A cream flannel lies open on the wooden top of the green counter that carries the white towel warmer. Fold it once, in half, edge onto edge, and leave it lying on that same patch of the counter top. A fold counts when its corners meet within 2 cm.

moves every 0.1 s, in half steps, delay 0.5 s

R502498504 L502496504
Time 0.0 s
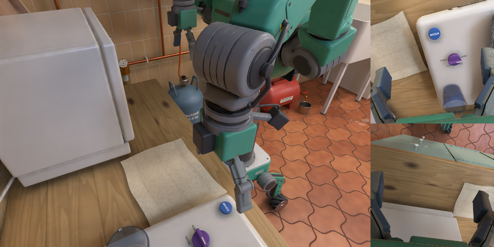C538 R493572430501600499543499410116e461515510 L509583315501600502542502409116e564488367

hold
L501496506 B500501500
L498496510 B500503500
L496496511 B500505500
L496498511 B500506500
L497498512 B500508500
L495496518 B500509500
L494494520 B500510500
L493496523 B500511500
L491496528 B500512500
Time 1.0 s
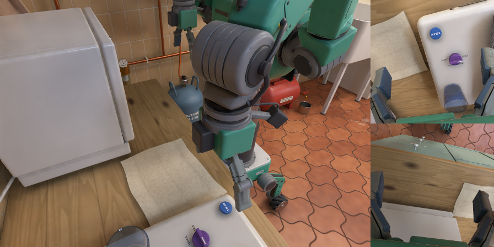C538 R493572429501600499543499410116e462515508 L509583315501600502541502409116e564488366

L491496528 B500513500
L491496528 B500514500
L490496531 B500516499
L490498531 B500516499
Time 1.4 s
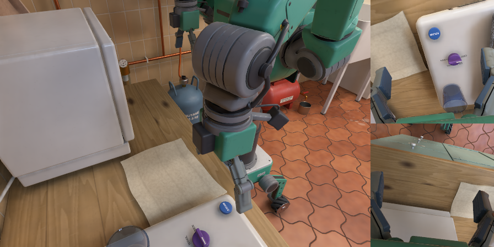C538 R495572425501600500543499410116e463515504 L509583314501600502542502409116e565487365

L488498532 B500517500
L487496534 B500517500
L488494536 B500518500
L489496534 B500518500
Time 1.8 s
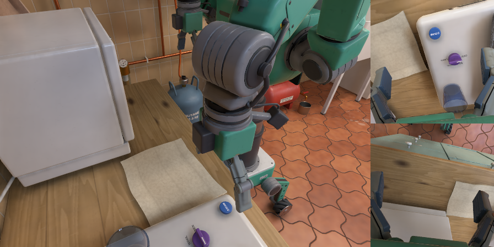C538 R497572420501600499543499410116e466515499 L509583315501600502542502409116e566486363

L487496534 B500518500
L487496534 B500518500
L488496536 B500518500
L488496536 B500517500
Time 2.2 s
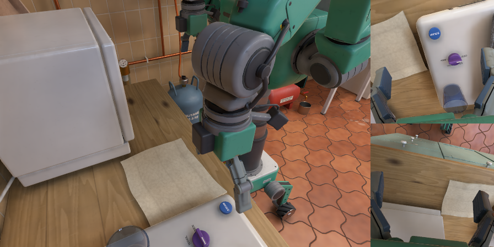C538 R500572414501600500542499409116e468515493 L508583315501600502541502409116e567485360

L487496534 B500517500
L488496532 B500516500
L488496532 B500516500
L490496531 B500515500
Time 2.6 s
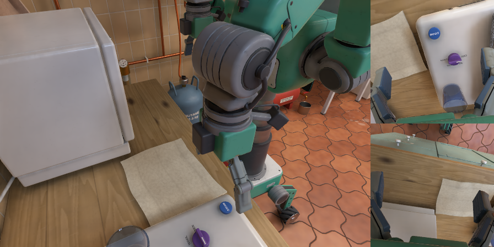C538 R503572407501600499542499409116e471515486 L509583314501600502541502409116e569484357

L491496528 B500515499
L492498526 B500514499
L491498524 B500513500
L493496523 B500511500
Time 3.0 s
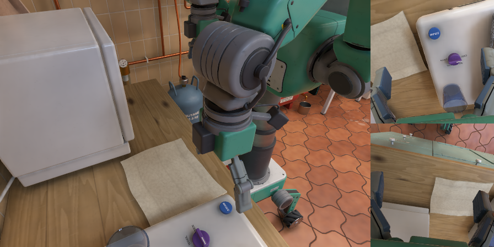C538 R506572401501600500542499409116e474515480 L509583315501600502541502409116e570484355

L494496520 B500509500
L494496520 B500508500
L495496518 B500507500
L495496513 B500506500
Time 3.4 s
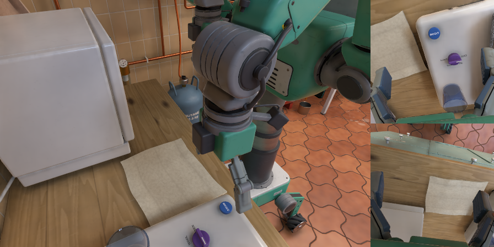C538 R508572396501600499542499409116e476515475 L509583314501600502541502409116e571483352

L498496510 B500505500
hold
hold
hold
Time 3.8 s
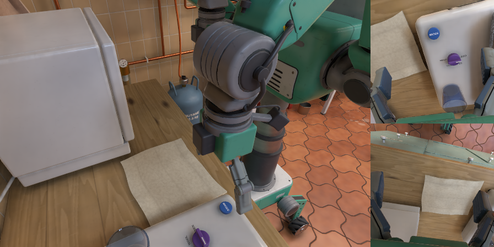C538 R509572392501600499542499409116e478515472 L509583314501600502541502409116e572483351

L500496504
hold
hold
hold
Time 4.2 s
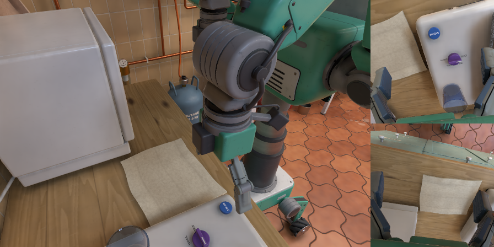C538 R510572390501600500542499409116e478515471 L509583314501600502541502409116e572483351

R498498501500506500497 L501496506500506500497
R493498499500512500492 L500496511500512500492
R490498498500516500500 L501498513500516500500
R489500496500518500487 L501498513500518500487
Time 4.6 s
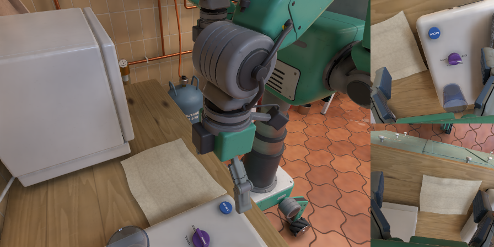C538 R510572391501600499542499409116e478515471 L508583314501600502541502409116e572483351

R489502496500522500500 L499500513500522500500
R489504494498524501494 L500502515500524500495
R486504493498524501500 L499504518500524500500
R484506494500524500494 L499504518500524500494
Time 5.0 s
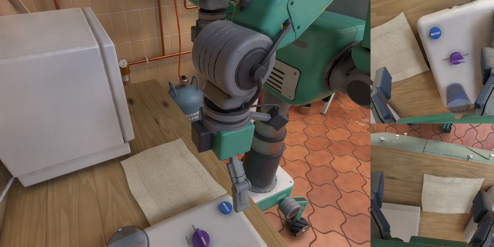C538 R508572390501600500536499407116e479515471 L508583316501600502535502406108e573483350

R484510494500526500500 L501504517500526500500
R484512494500528500493 L501506517500528500493
R483514492498530501500 L502508519498530501500
R482518493498530501494 L501510522500530500494
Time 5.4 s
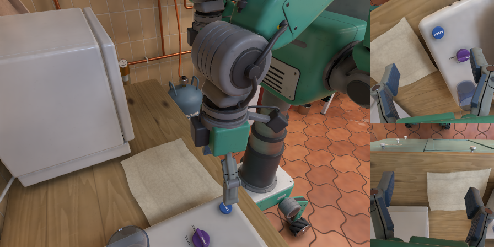C538 R505574389501600499521499402098e479514470 L508584318501600502519502402098e574483349

R482520493500530500500 L501512522500530500500
R482522493500530500493 L502514519500530500493
R483526490500532500500 L502516519500532500500
R483528490498532501493 L502518519501532502493
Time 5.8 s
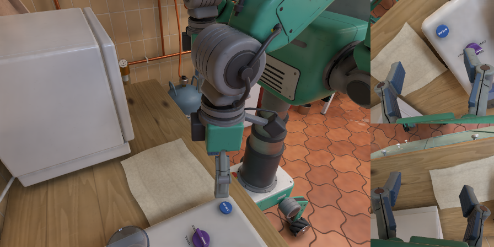C538 R502576387501600499501499400085e479515469 L508586321502600502500502400085e574483347

R482528488498532501500 L500518520501532502500
R481528491500532500493 L500520520500532500493
R481530491500532500500 L498522521500532500500
R481532491498532501495 L500522520500532500495
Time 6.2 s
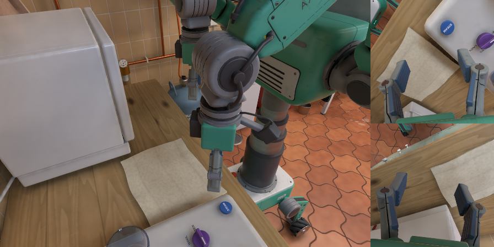C538 R497582386501600499479499402072e479516468 L508590325502600501478502402071e574484344

R482534493498530501500 L500522520500530500500
R483534492500530500500 L502522519500530500500
R482536495500530500500 L500524520498530501500
R484536494498528501500 L497524519498528501500
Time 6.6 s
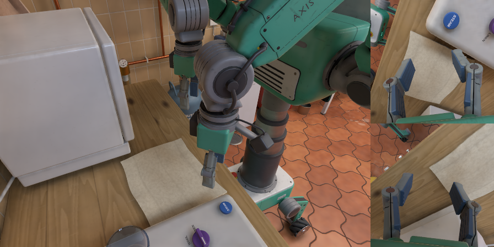C538 R493588384501600499457499410057e479518465 L508595329502600501456502410057e573486341

R485536496498526501500 L499524518500526500500
R486536493500526500500 L502524519500526500500
R486536493500524500500e503514481 L503522516500524500500
R486534493500524500500 L500522515500524500500
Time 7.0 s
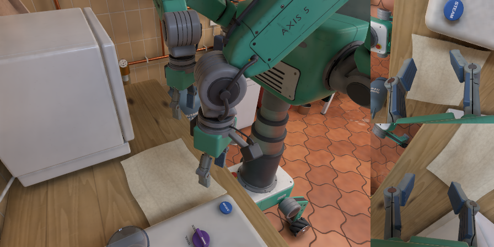C538 R490596382500600499439499421052e478520463 L508600332502600500438502422052e570487339

R488530497498522501500 L499520513501522502500
R488528497498520501500 L499518513501520502500
R489526496499518503500 L501516513500518500500
R490522498500516500500 L502514510500514500500
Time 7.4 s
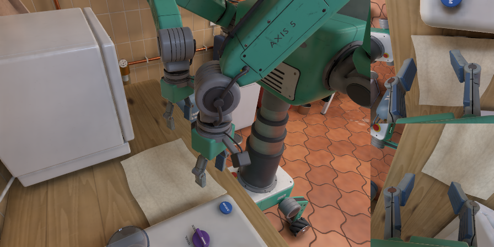C538 R486604381500600499425499433052e478523460 L508606336502600500424502435052e567490337

R496512500 L501508506500508500500
hold
hold
hold
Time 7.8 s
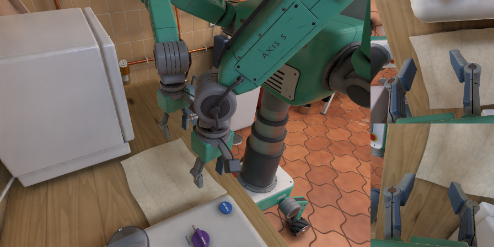C538 R484611380499600498416498445052e478525458 L507610338502600500416502446052e564492335

hold
L502496504
R502494504 L502494504
L502492505
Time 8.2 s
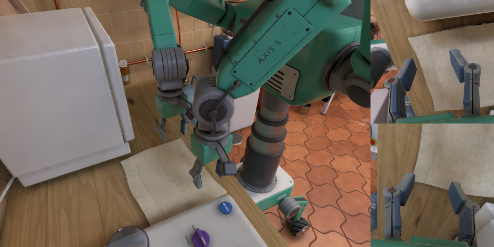C538 R483613379500600498414499448052e478527457 L507612338502600500414502449052e563493335

L502494504
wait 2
R500506504 L501508502
R500516504 L501518502
R499524503 L501526502498502501500
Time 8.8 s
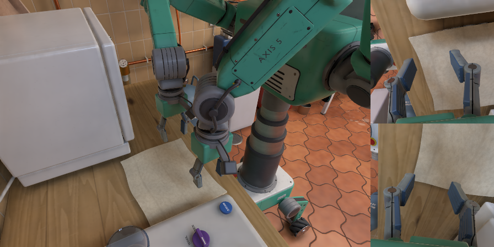C538 R483612380500600498414499448052e478526457 L507611339502600500414502449052e564492335

R498526501 L501528502
R500526500 L502528504
R501524502 L501528502
R501520502 L500524500500500500500
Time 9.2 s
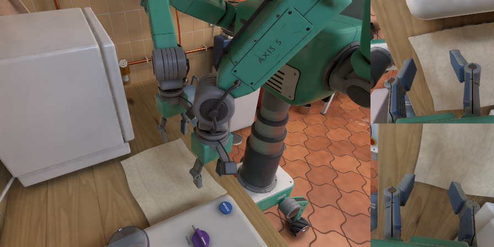C538 R483614380500600498414499448052e478527457 L507613339502600500414502449052e562493335

R499518503 L498520501
R499514503 L499514503
R501510502 L501512502
R501506502 L501508502
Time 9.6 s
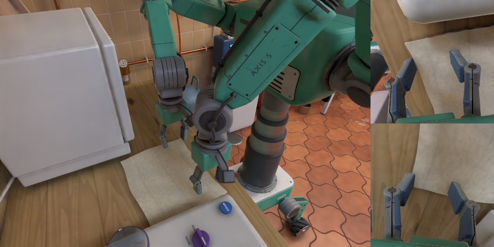C538 R483620379500600499414499448052e477530456 L507619339502600499413501450052e558496336

R501504502 L501506502
hold
L501506502
hold
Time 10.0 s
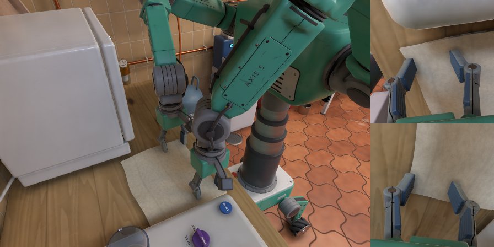C538 R482623379500600498414499448052e477532455 L507623338502600499413501450052e555498336

hold
R501500502501502502495 L501506502500500500495
hold
R501500502500500500500
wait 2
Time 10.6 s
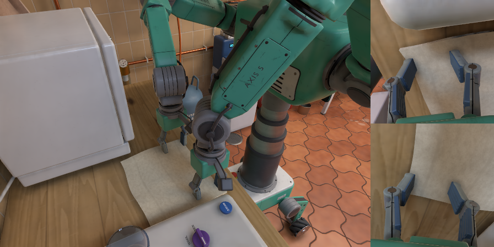C538 R482624379500600498414499448052e476533455 L507623338502600499413501450052e555498335

hold
R499500503500500500496 L501506502500500500495
hold
hold
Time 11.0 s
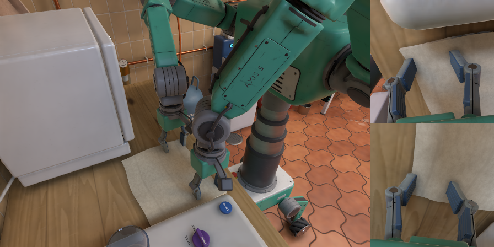C538 R483624380499600499414499449047e477533454 L507623338502600499413501450048e555498335

hold
R501500502500500500495 L501506502500500500495
hold
hold
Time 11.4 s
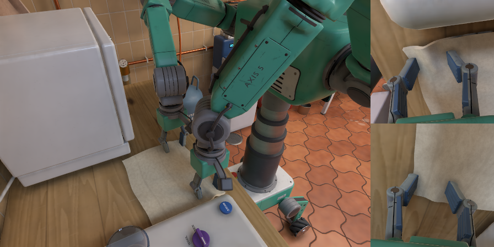C538 R483624380499600499414499449044e477533454 L507623338502600499413501450043e555498335

hold
R501500502500500500496 L503506501500500500495
hold
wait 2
R499500503500500500495 L503506501500500500495
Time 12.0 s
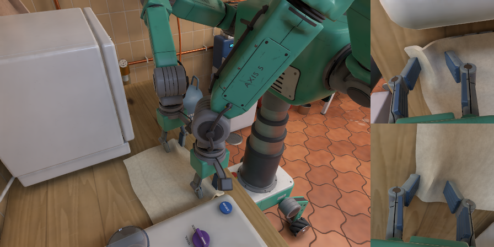C538 R483624380499600499414499449039e477533454 L507623338502600499413501450039e555498335

hold
hold
hold
hold
hold
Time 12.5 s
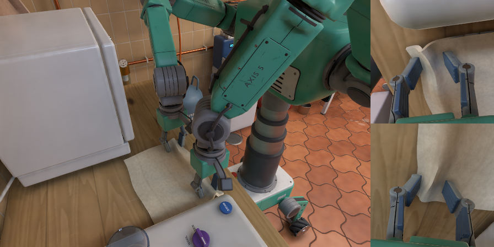C538 R483624380499600499414499449030e477533454 L507623338502600499413501450030e555498335

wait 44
R501500502500500500496 L503506501500500500495
hold
hold
hold
hold
hold
R499500503500500500495 L501506502500500500496
hold
hold
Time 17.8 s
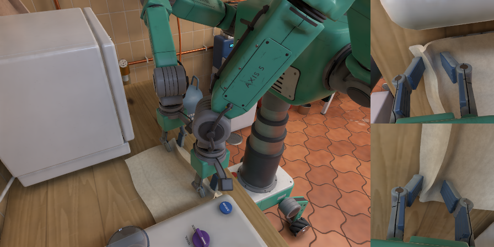C538 R483624380499600499414499449028e477533454 L507623338502600499414501450025e555498335

hold
hold
hold
hold
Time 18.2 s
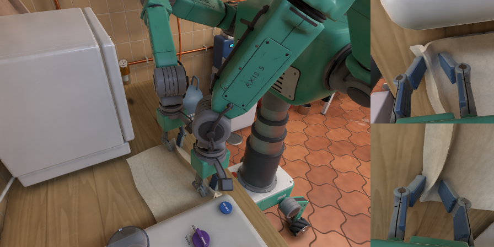C538 R483624380499600499414499449021e477533454 L507623338502600500414501450022e555498335

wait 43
R498500501500500500496 L501506502500500500495
hold
R501500502
hold
hold
L503506503
R501500502500500500495 L503506503500500500495
hold
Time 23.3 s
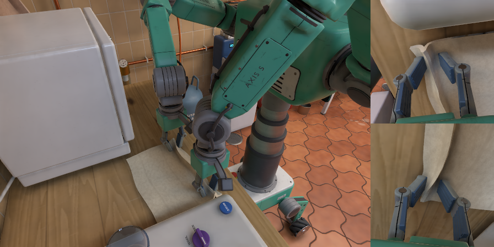C538 R482624379499600499414499449018e477533454 L507623338502600499414501450021e555498335

hold
hold
R499500503500500500496 L503506501499500498496
L503506501499500498504
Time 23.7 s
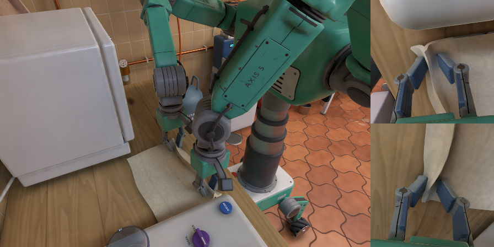C538 R482624379499600499414499449013e477533454 L507623338501600499414501450013e555498335

L501506502500500500508
L501504502500500500490
R501500502500500500497 L503504501500500500497
R499500503500500500504
hold
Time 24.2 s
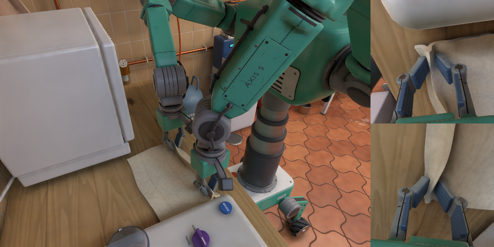C538 R482624379499600499414499449009e477533454 L507623339502600499414501450008e554498336

hold
R501500502500500500490
hold
hold
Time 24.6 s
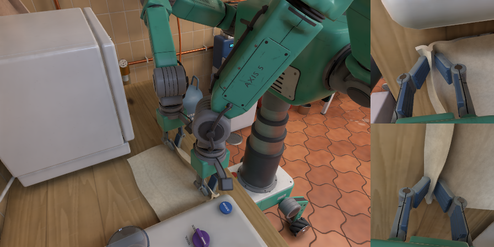C538 R482624379499600499414499449007e477533454 L507623339502600499414501450006e555498336

hold
hold
hold
hold
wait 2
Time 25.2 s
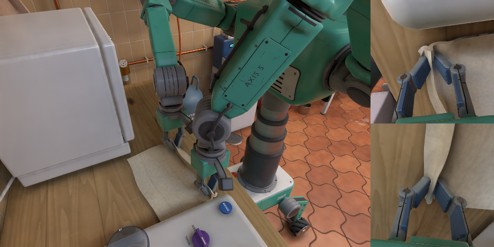C538 R482624379499600499414498449006e477532454 L507623339501600499414501450006e555498336

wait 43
R500494504 L502498499
R500488504 L502492499
R502480504 L502486499
R502478504 L503480501
R502474505 L503474503
R502474505 L502470505
R502472504 L502468504
R501470502 L503470503
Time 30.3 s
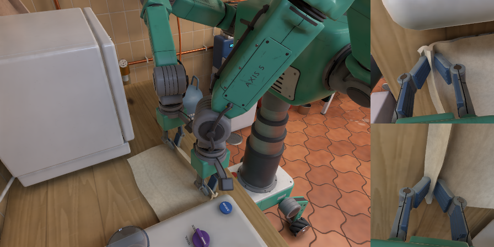C538 R482622379499600499414498449005e477531455 L507623338502600499414501450005e556498335

R503468503 L503470503
R503468503 L504468505
R504468505 L506466504
R504466505 L506466504
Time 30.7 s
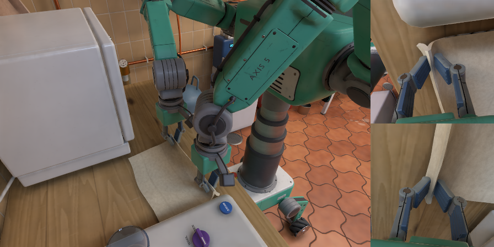C538 R483618380499600499414498449005e477529456 L507618338502600499414501450005e559495336

R505466506 L506466504
R505466506 L506466504
R505468506e506484504 L507466506
R507466506 L507466506500500500490
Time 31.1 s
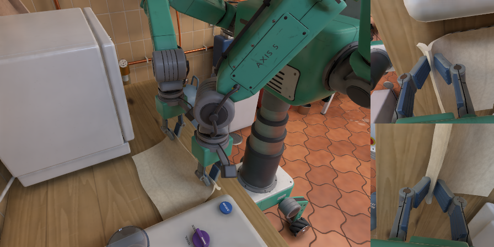C538 R483612380499600499414498449005e478526458 L508612339502600499414501450005e564492336

R508466507 L507466506
R508466507 L507466506
R505466506 L507468506
R505468506 L506468504
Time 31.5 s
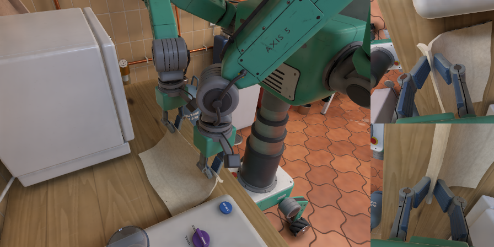C538 R484606380499600499414498449005e479523459 L509606339502600499414501450005e569489336

R506470504 L506470504
R506470504 L506470504
R504472505 L506470504
R503474507 L504472505
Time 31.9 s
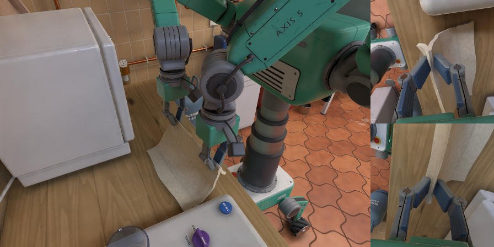C538 R485599381499600499414498449005e480519461 L510599340501600499414501450005e574487337

R503476507 L504476505
R504476505 L503478503
R504478505 L503480503
R504482505 L503482503
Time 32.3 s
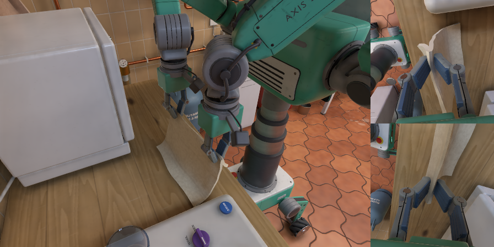C538 R486593381499600499414498449005e481517462 L511594340502600499414501450005e578485337

hold
L502494504
hold
hold
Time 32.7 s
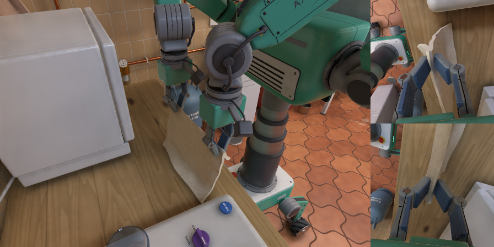C538 R486589382499600499414498449005e482515463 L512589340502600499414501450005e581484337

hold
R502496504
hold
hold
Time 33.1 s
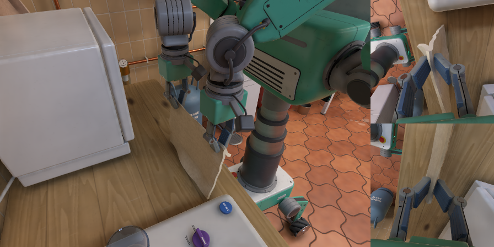C538 R487588382499600499414498449005e482515464 L512588341502600499414501450005e581484337

R502492504 L503490503
R504486505 L506482504
R507480506 L506478504
R507482506 L506478504
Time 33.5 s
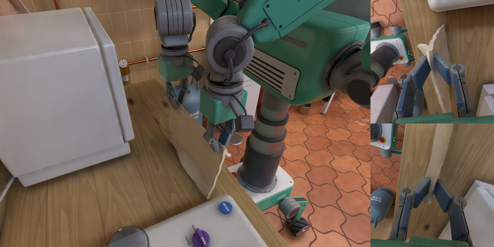C538 R487588382499600499414499449005e482515464 L512588341502600499414501450005e581484337

R504484505 L503480503
R502488504 L502484505
R502492504
hold
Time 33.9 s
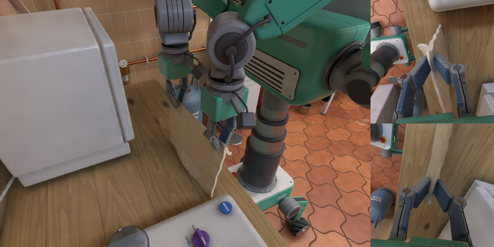C538 R487586382499600499414499449005e482514464 L512586341502600499414501450005e583483338

hold
hold
hold
hold
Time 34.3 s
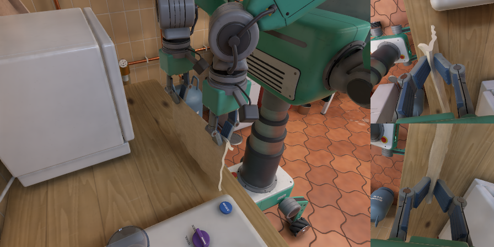C538 R488584383499600499414499449005e483513464 L513583341502600499414501450005e585482338

hold
hold
hold
hold
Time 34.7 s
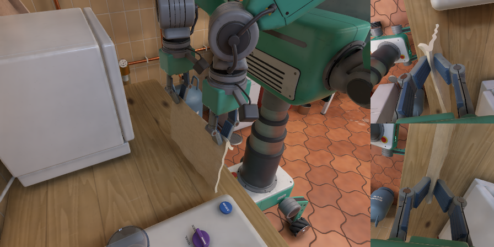C538 R488584383499600499414499449005e483513464 L513583341502600499414501450005e585482338

hold
hold
hold
hold
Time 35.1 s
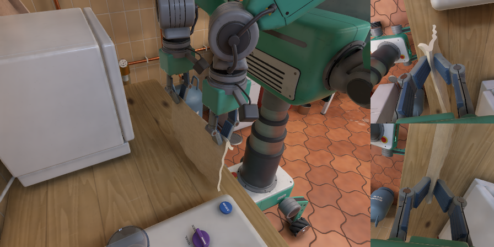C538 R488584383499600499414499449005e483513464 L513583341502600499414501450005e585482338

hold
hold
R502496504
hold
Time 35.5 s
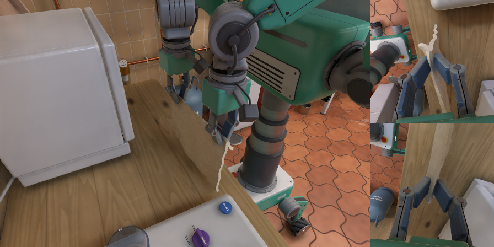C538 R488584383499600499414499449005e483513464 L513583341502600499414501450005e585482338

hold
hold
hold
hold
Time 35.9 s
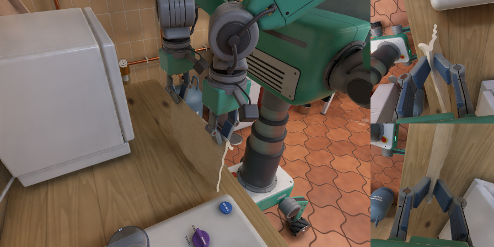C538 R488584383499600499414499449005e483513464 L513583341502600499414501450005e585482338

hold
hold
hold
hold
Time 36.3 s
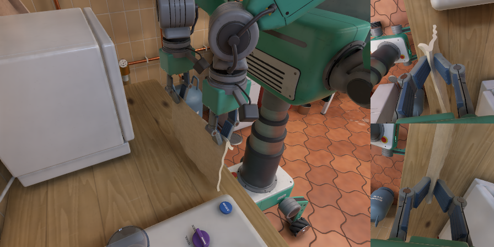C538 R488584383499600499414499449005e483513465 L513583341502600499414501450005e585482338

hold
hold
R501504502 L501502502
R501510502 L501506502
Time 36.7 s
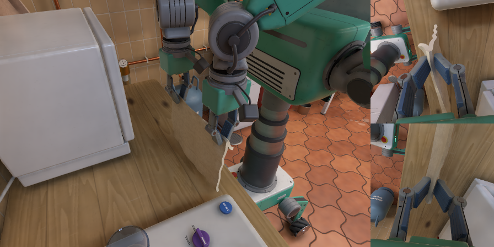C538 R488584383499600499414499449005e483513465 L513583341502600499414501450005e585482338

R502512504 L501512502
R502512504 L501512502
R499510503 L501510502
R496508500498500501500 L496506500499500503500
R489504496497500503500 L489506496497500503500
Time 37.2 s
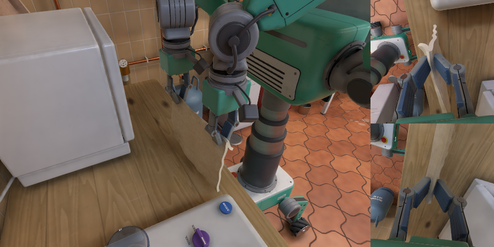C538 R488585383499600499414499449005e483513464 L513584341502600499414501450005e584483338

R484502494498500505500 L484506494495502504500
R482504493496500506500 L484506494496502506500
R483506492496500506500 L483506492496500506500
R486508493496500506500 L483506492497500508500
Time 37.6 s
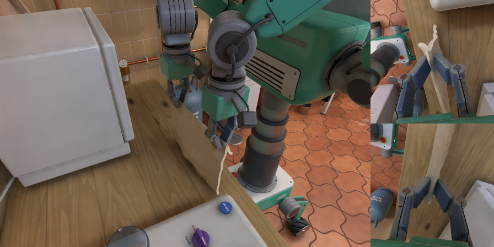C538 R487587382499600498414498449005e482514464 L512587341501600499414501450005e583483338

R484508494496500506500 L483508492495500509500
R484510494494500507500 L484510494495500509500
R484510494495500509500 L484510494494500507500
R484510494495500509500 L484510494494500507500
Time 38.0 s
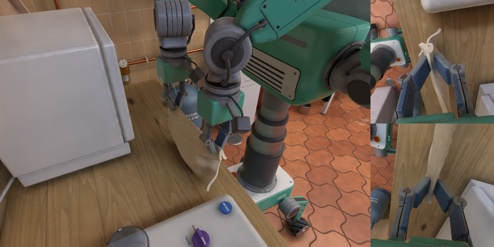C538 R484589380495600496414494449005e482515463 L509589339498600497413497450005e580484338

R483510492495500509500 L484512494495500509500
R484512494494500507500e505502491 L484512494495500509500
R484514494496500506500e505504491 L486512493497500508500
R486514493497500508500e502506490 L486514493497500508500
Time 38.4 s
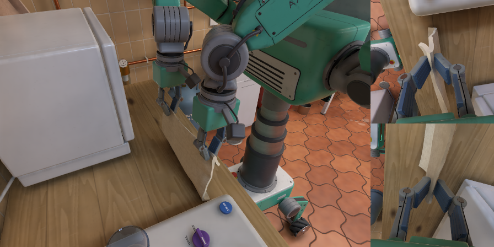C538 R481591379491599494415489449005e482516462 L505591337494600495414492450005e577484339

R486514493495500509500 L485516491495500509500
R486516493 L486516493494500507500
R485516496496500506500 L487514495496500506500
R484514494496500506500 L487514495496500506500
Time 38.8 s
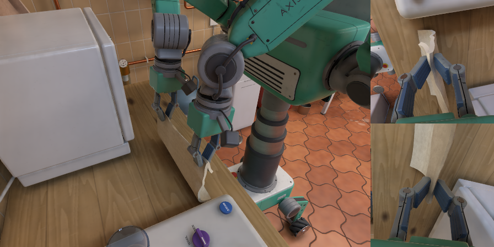C538 R477594377486599491415484449005e483516461 L502594335489599492414486451005e575485340

R487514495496500506500 L489516494496500506500
R487514495496500506500 L489514494496500506500
R488514497496500506500 L489514494496500506500
R489514496496500506500 L487512495
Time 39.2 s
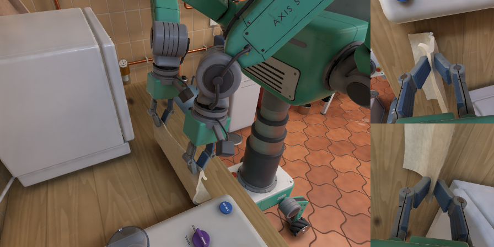C538 R474598375482598489416479450005e482518459 L499598334484598490415481451005e571486341

R489512494 L488512497498500505500
R489512494498500505500 L489512496498500505500
R489510496498500505500 L491514495496500506500
R490510498496500506500 L489512496
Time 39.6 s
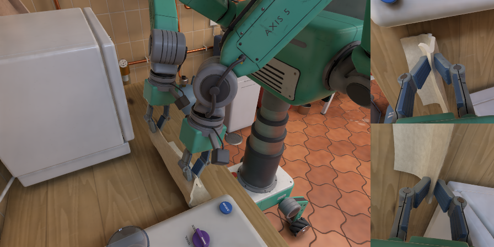C538 R471602373479597487417475450005e482519458 L496602332481597488416477451005e567488343

R490510498 L490508498497500503500
R493510499497500503500 L492508497497500503500
R493510499497500503500 L494508496497500503500
R493508499497500503500 L495506498497500503500
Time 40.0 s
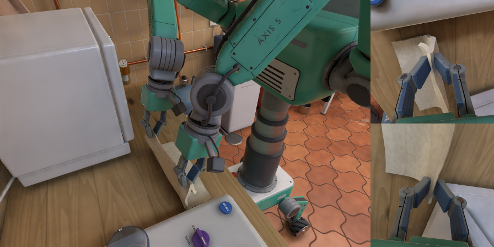C538 R468605371476596486418472450005e482521456 L493606330478597487416474452005e563489344

R495506498497500503500 L494504501497500503500
L496502502497500503500
R501498502499500503500
hold
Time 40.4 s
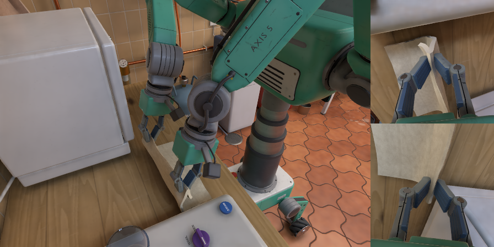C538 R466607370474595484418469451005e482522455 L491608329477596485417472452005e560491345

hold
R501500502 L501500502
R502504504 L501504502
R502508504 L503506501
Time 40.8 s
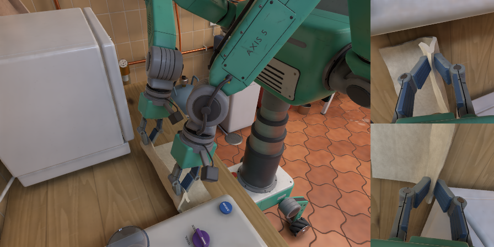C538 R466609370473595483419468451005e482523455 L490609329475595484417470452005e559491346

R502508504 L503508503
R504510505 L503508503
R504510505 L503510503
R504512505 L502508504
R504512505500500500500 L504508505500500500500
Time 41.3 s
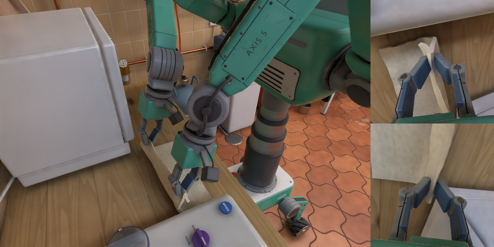C538 R466610370472595483419468451005e482523455 L490610329475595484417470452005e558492346

R508510507501500497500 L505508506
R510510507503500497500 L507510506501500497500
R510508509504500494500 L507510506504500494500
R512510508505500491500 L509508505505500491500
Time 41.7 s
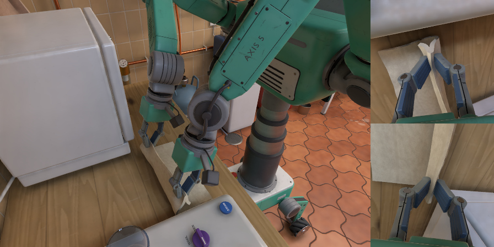C538 R466612370472595483419468451005e482524454 L491613329475595484417470452005e556493347

R512508508504500489500 L509508505505500491500
R513508510506500489500 L510508507506500489500
R511506510506500489500 L510506507506500489500
R511506510506500489500 L510504507506500489500
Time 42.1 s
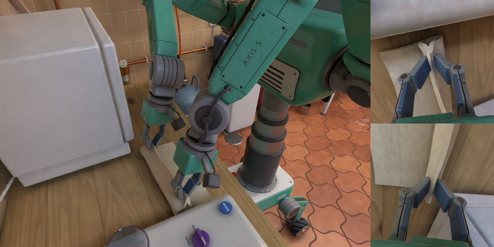C538 R467615371474595485418470451005e481526453 L492615330477596485417472452005e555494346

R513506510506500489500 L510504507506500489500
R511504510506500489500 L509506505508500488500
R510504509506500489500 L509506505506500489500
R510504509506500489500 L509504505506500489500
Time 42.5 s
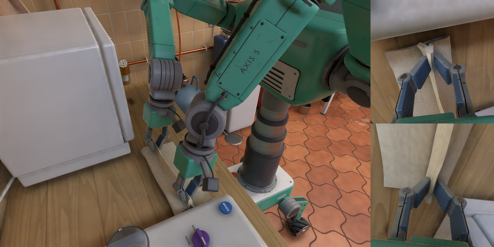C538 R470617372482598489416479450005e479529454 L493618330484598489415480451005e554496340

R512504508507500490500 L508504507506500489500
R510502507507500490500 L507504506506500489500
R509502505505500491500 L507504506504500489500
R506502508503500492500 L504500505503500492500
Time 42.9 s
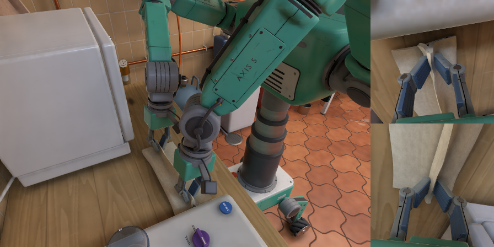C538 R472619374489599493415487449005e477532454 L495619331491599494414490450005e554499335

R505500506502500495500 L504500505502500495500
hold
L503498503
hold
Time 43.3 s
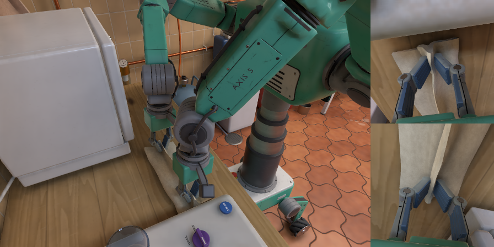C538 R474621374496600497414495449005e476534453 L496621332499600498413498450005e553501332

hold
R500494504 L501492502
R501490502 L501488502
R502486504 L503484503
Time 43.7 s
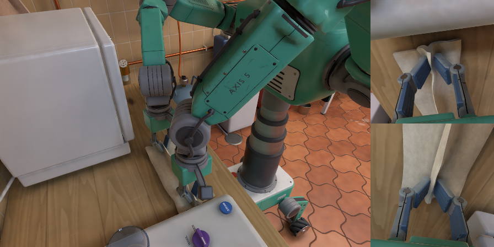C538 R475621375499600498414498449005e476535453 L497621332502600499414501450005e553502331

R503486503 L504482505
R504484505 L507482506
R504486505 L509484505
R507486506 L510484507
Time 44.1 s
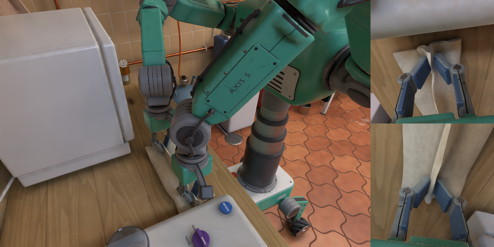C538 R474621375499600498414498449005e476535453 L497620332502600499414501450005e553501331

R508488507 L510486507
R510488507 L512488508
R508490507 L515490509
R508492507502500499500 L515490509
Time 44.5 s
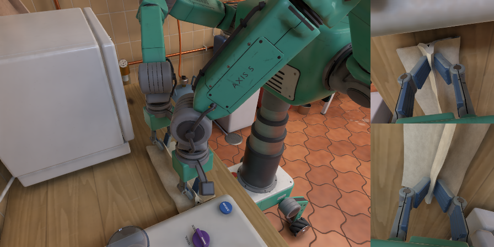C538 R475618375499600498414498449005e476534454 L498618333502600499413501450005e556499331

R508494507 L512492508
R507496506 L507494506
hold
hold
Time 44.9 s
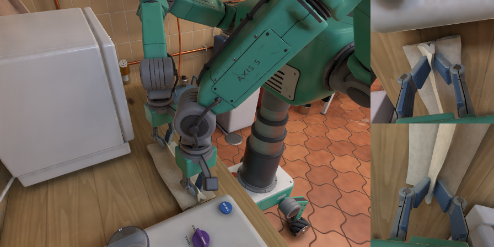C538 R476616376499600498414498449005e477532455 L500616334502600499413501450005e558498332

hold
R502500504 L502500504
R502502505 L502502504
R502504504 L502504504
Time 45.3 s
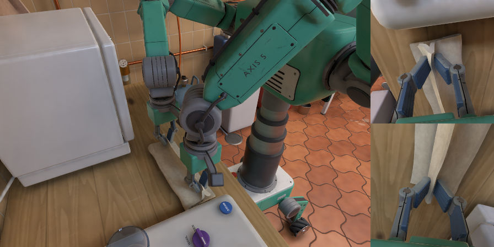C538 R477616377499600499414499449005e477531455 L501615335502600499414501450005e559497333

R502504504e502502495 L501504502
R502506504 L501506502
R502506504 L501508502
R499508503 L501508502
R496508502 L500506500
R496506500 L497506499
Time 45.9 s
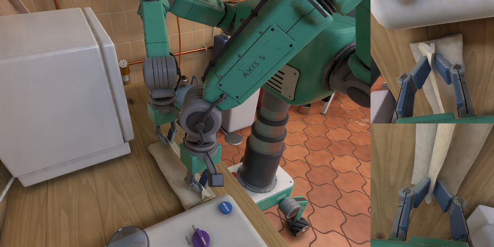C538 R478617377499600499414499449005e477532455 L501616335502600499414501450005e558497333

R496504500 L495506498
R493504499 L495506498
R493506499 L496506500
R496506500 L496504500
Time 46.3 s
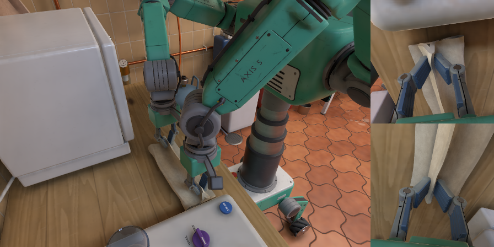C538 R477619377499600499414499449005e477532454 L501618335502600499413501450005e556498333

R498504501 L496504500
R498502501 L497502499
R497500499 L497502499
hold
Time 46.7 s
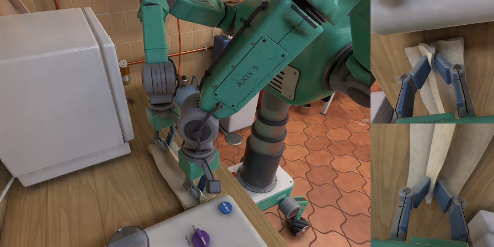C538 R476621376499600499414499449005e476534453 L500620334502600499414501450005e555500332

hold
hold
R499500503498500501514 L501498502500500500514
R499502503498500501508 L503498501500500500508
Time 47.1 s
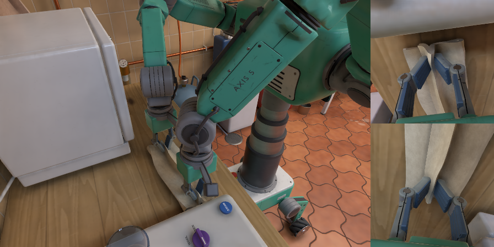C538 R475622376499600499414499449005e476535453 L499621334502600499413501450005e554501332

R502500504 L503498503
R504498505500500500506 L503498503500500500505
R506496504 L504498505
R504496505500500500510 L504496505500500500510
R504496505 L504496505
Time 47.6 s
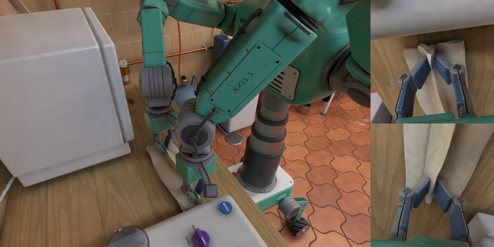C538 R475622375499600498414498449007e476535453 L499622334502600499414501450008e553501331

R505496506500500500505 L504498505500500500514
R506498504 L504498505
R503498503 L504498505
hold
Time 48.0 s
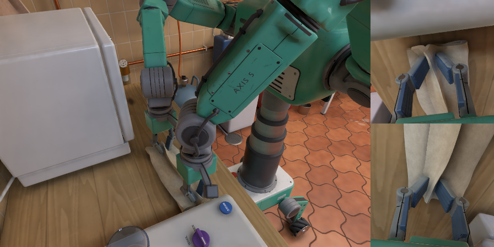C538 R475622375499600498414498449022e476535453 L500622334502600500414501450013e554501332

hold
hold
R502498504500500500504 L501498502500500500505
hold
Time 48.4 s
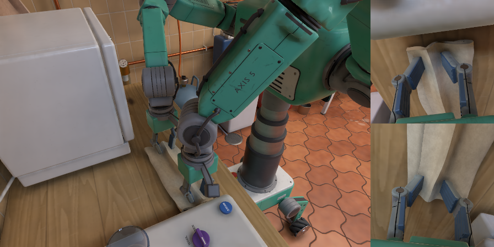C538 R476622376499600498414498449029e476534453 L500622334502600500414501450028e554500332

hold
L501496502
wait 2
R503496501500500500504 L501498502500500500504
L498498501
R503498503500500500504 L498498501498500501504
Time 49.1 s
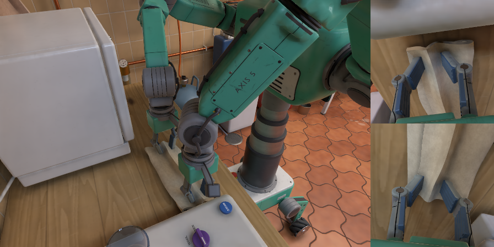C538 R476622376499600498414498449033e476534453 L500622334502600500414502450033e554500332

hold
hold
hold
R502498504500500500504 L501498502500500500504
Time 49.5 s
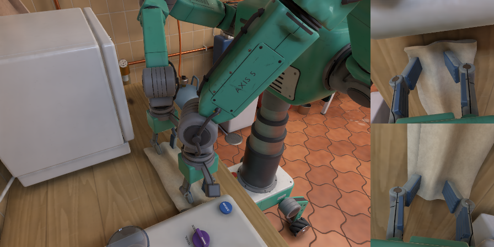C538 R476622376499600499414498449036e476534453 L500622334502600500414502450036e554501331

hold
L499498503
hold
hold
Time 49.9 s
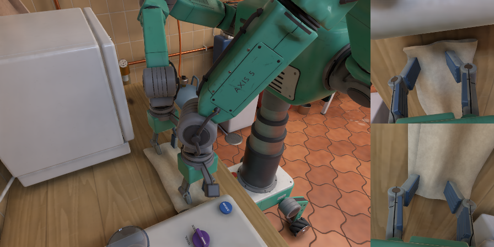C538 R477622376499600499414498449040e476534453 L500622334502600499414501450040e554500332

hold
R502490504 L501490502
R502482504 L501482502
R501474502 L502474504
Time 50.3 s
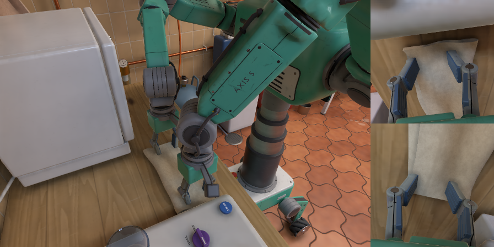C538 R477622376499600499414498449044e476534453 L500622334502600499414501450044e553501332

R501472502 L502470504
R501468502 L502466504
R501464502500500500508 L502466504500500500508
R503462503 L502464505
R505464506500500500520 L505464506500500500519
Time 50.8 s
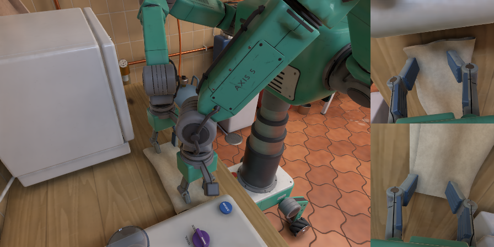C538 R477620376499600499414498449044e477533454 L500619334502600499414501450044e555499332

R508462507 L507462506
R510460507500500500531 L511460506500500500520
R514460507 L514460507
R516462511500500500510 L516462506499500498510
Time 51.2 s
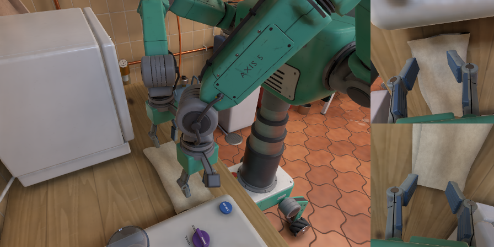C538 R477613376499600499414498449044e477530455 L500613334502600499414501450044e559496332

R516460511 L515464509
R515462509500500500510 L513464510500500500510
R516464511 L514464511
R516466511500500500509 L516464511500500500509
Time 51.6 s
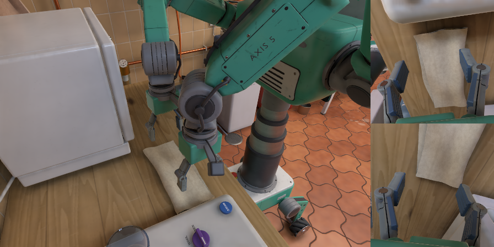C538 R479606377499600499414498448075e478526457 L502606335501600499414501450075e565493333

R518466512 L516464512
R518468512499500498507e510480507 L516466512500500500507
R518470512e510482507 L518470512
R516472512500500500504 L518472512500500500503
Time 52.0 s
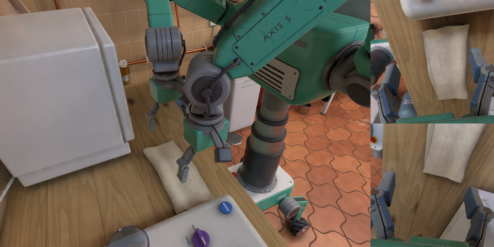C538 R481599379499600499414498449096e479522459 L504599336501600499413501450096e570489334

R516474512 L516474511
R516476512 L516474511
R516480512 L516478511
R513482510 L513482510
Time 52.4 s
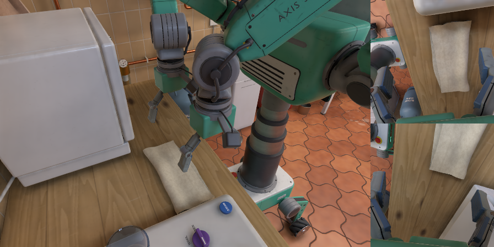C538 R485593381499600498414499448112e481517462 L508593338501600499413501450112e576486335

R508488507 L508488507
hold
hold
R501498502
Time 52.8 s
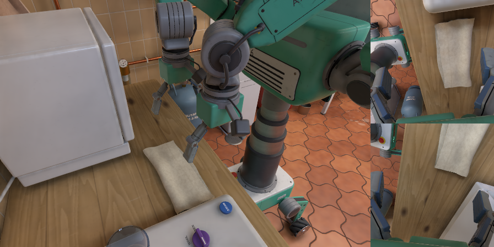C538 R488588383499600498414498448116e482514464 L511588340501600499413501450115e581484336

hold
hold
hold
hold
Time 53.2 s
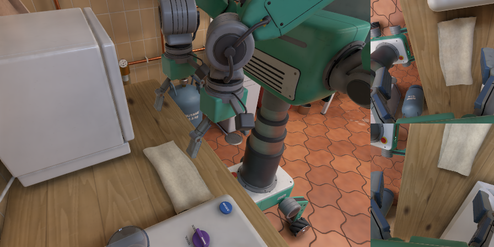C538 R489587383499600499414498448116e483514464 L512587341502600499414501450115e582484337

hold
hold
hold
hold
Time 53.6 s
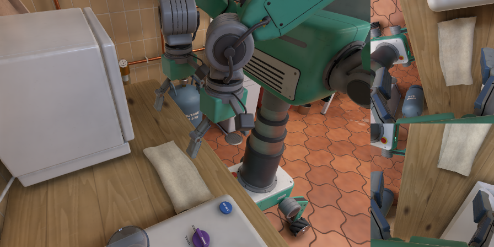C538 R489587383499600499414499448116e483514464 L512587341502600499413501450115e582484337

hold
hold
hold
hold
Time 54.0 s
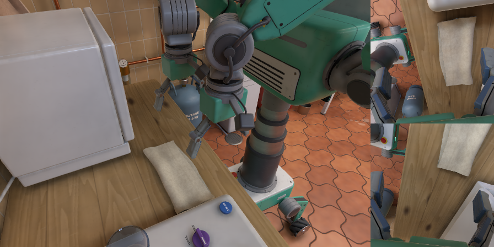C538 R489587383499600499414499448116e483514464 L512587341502600499413501450115e582484337

done
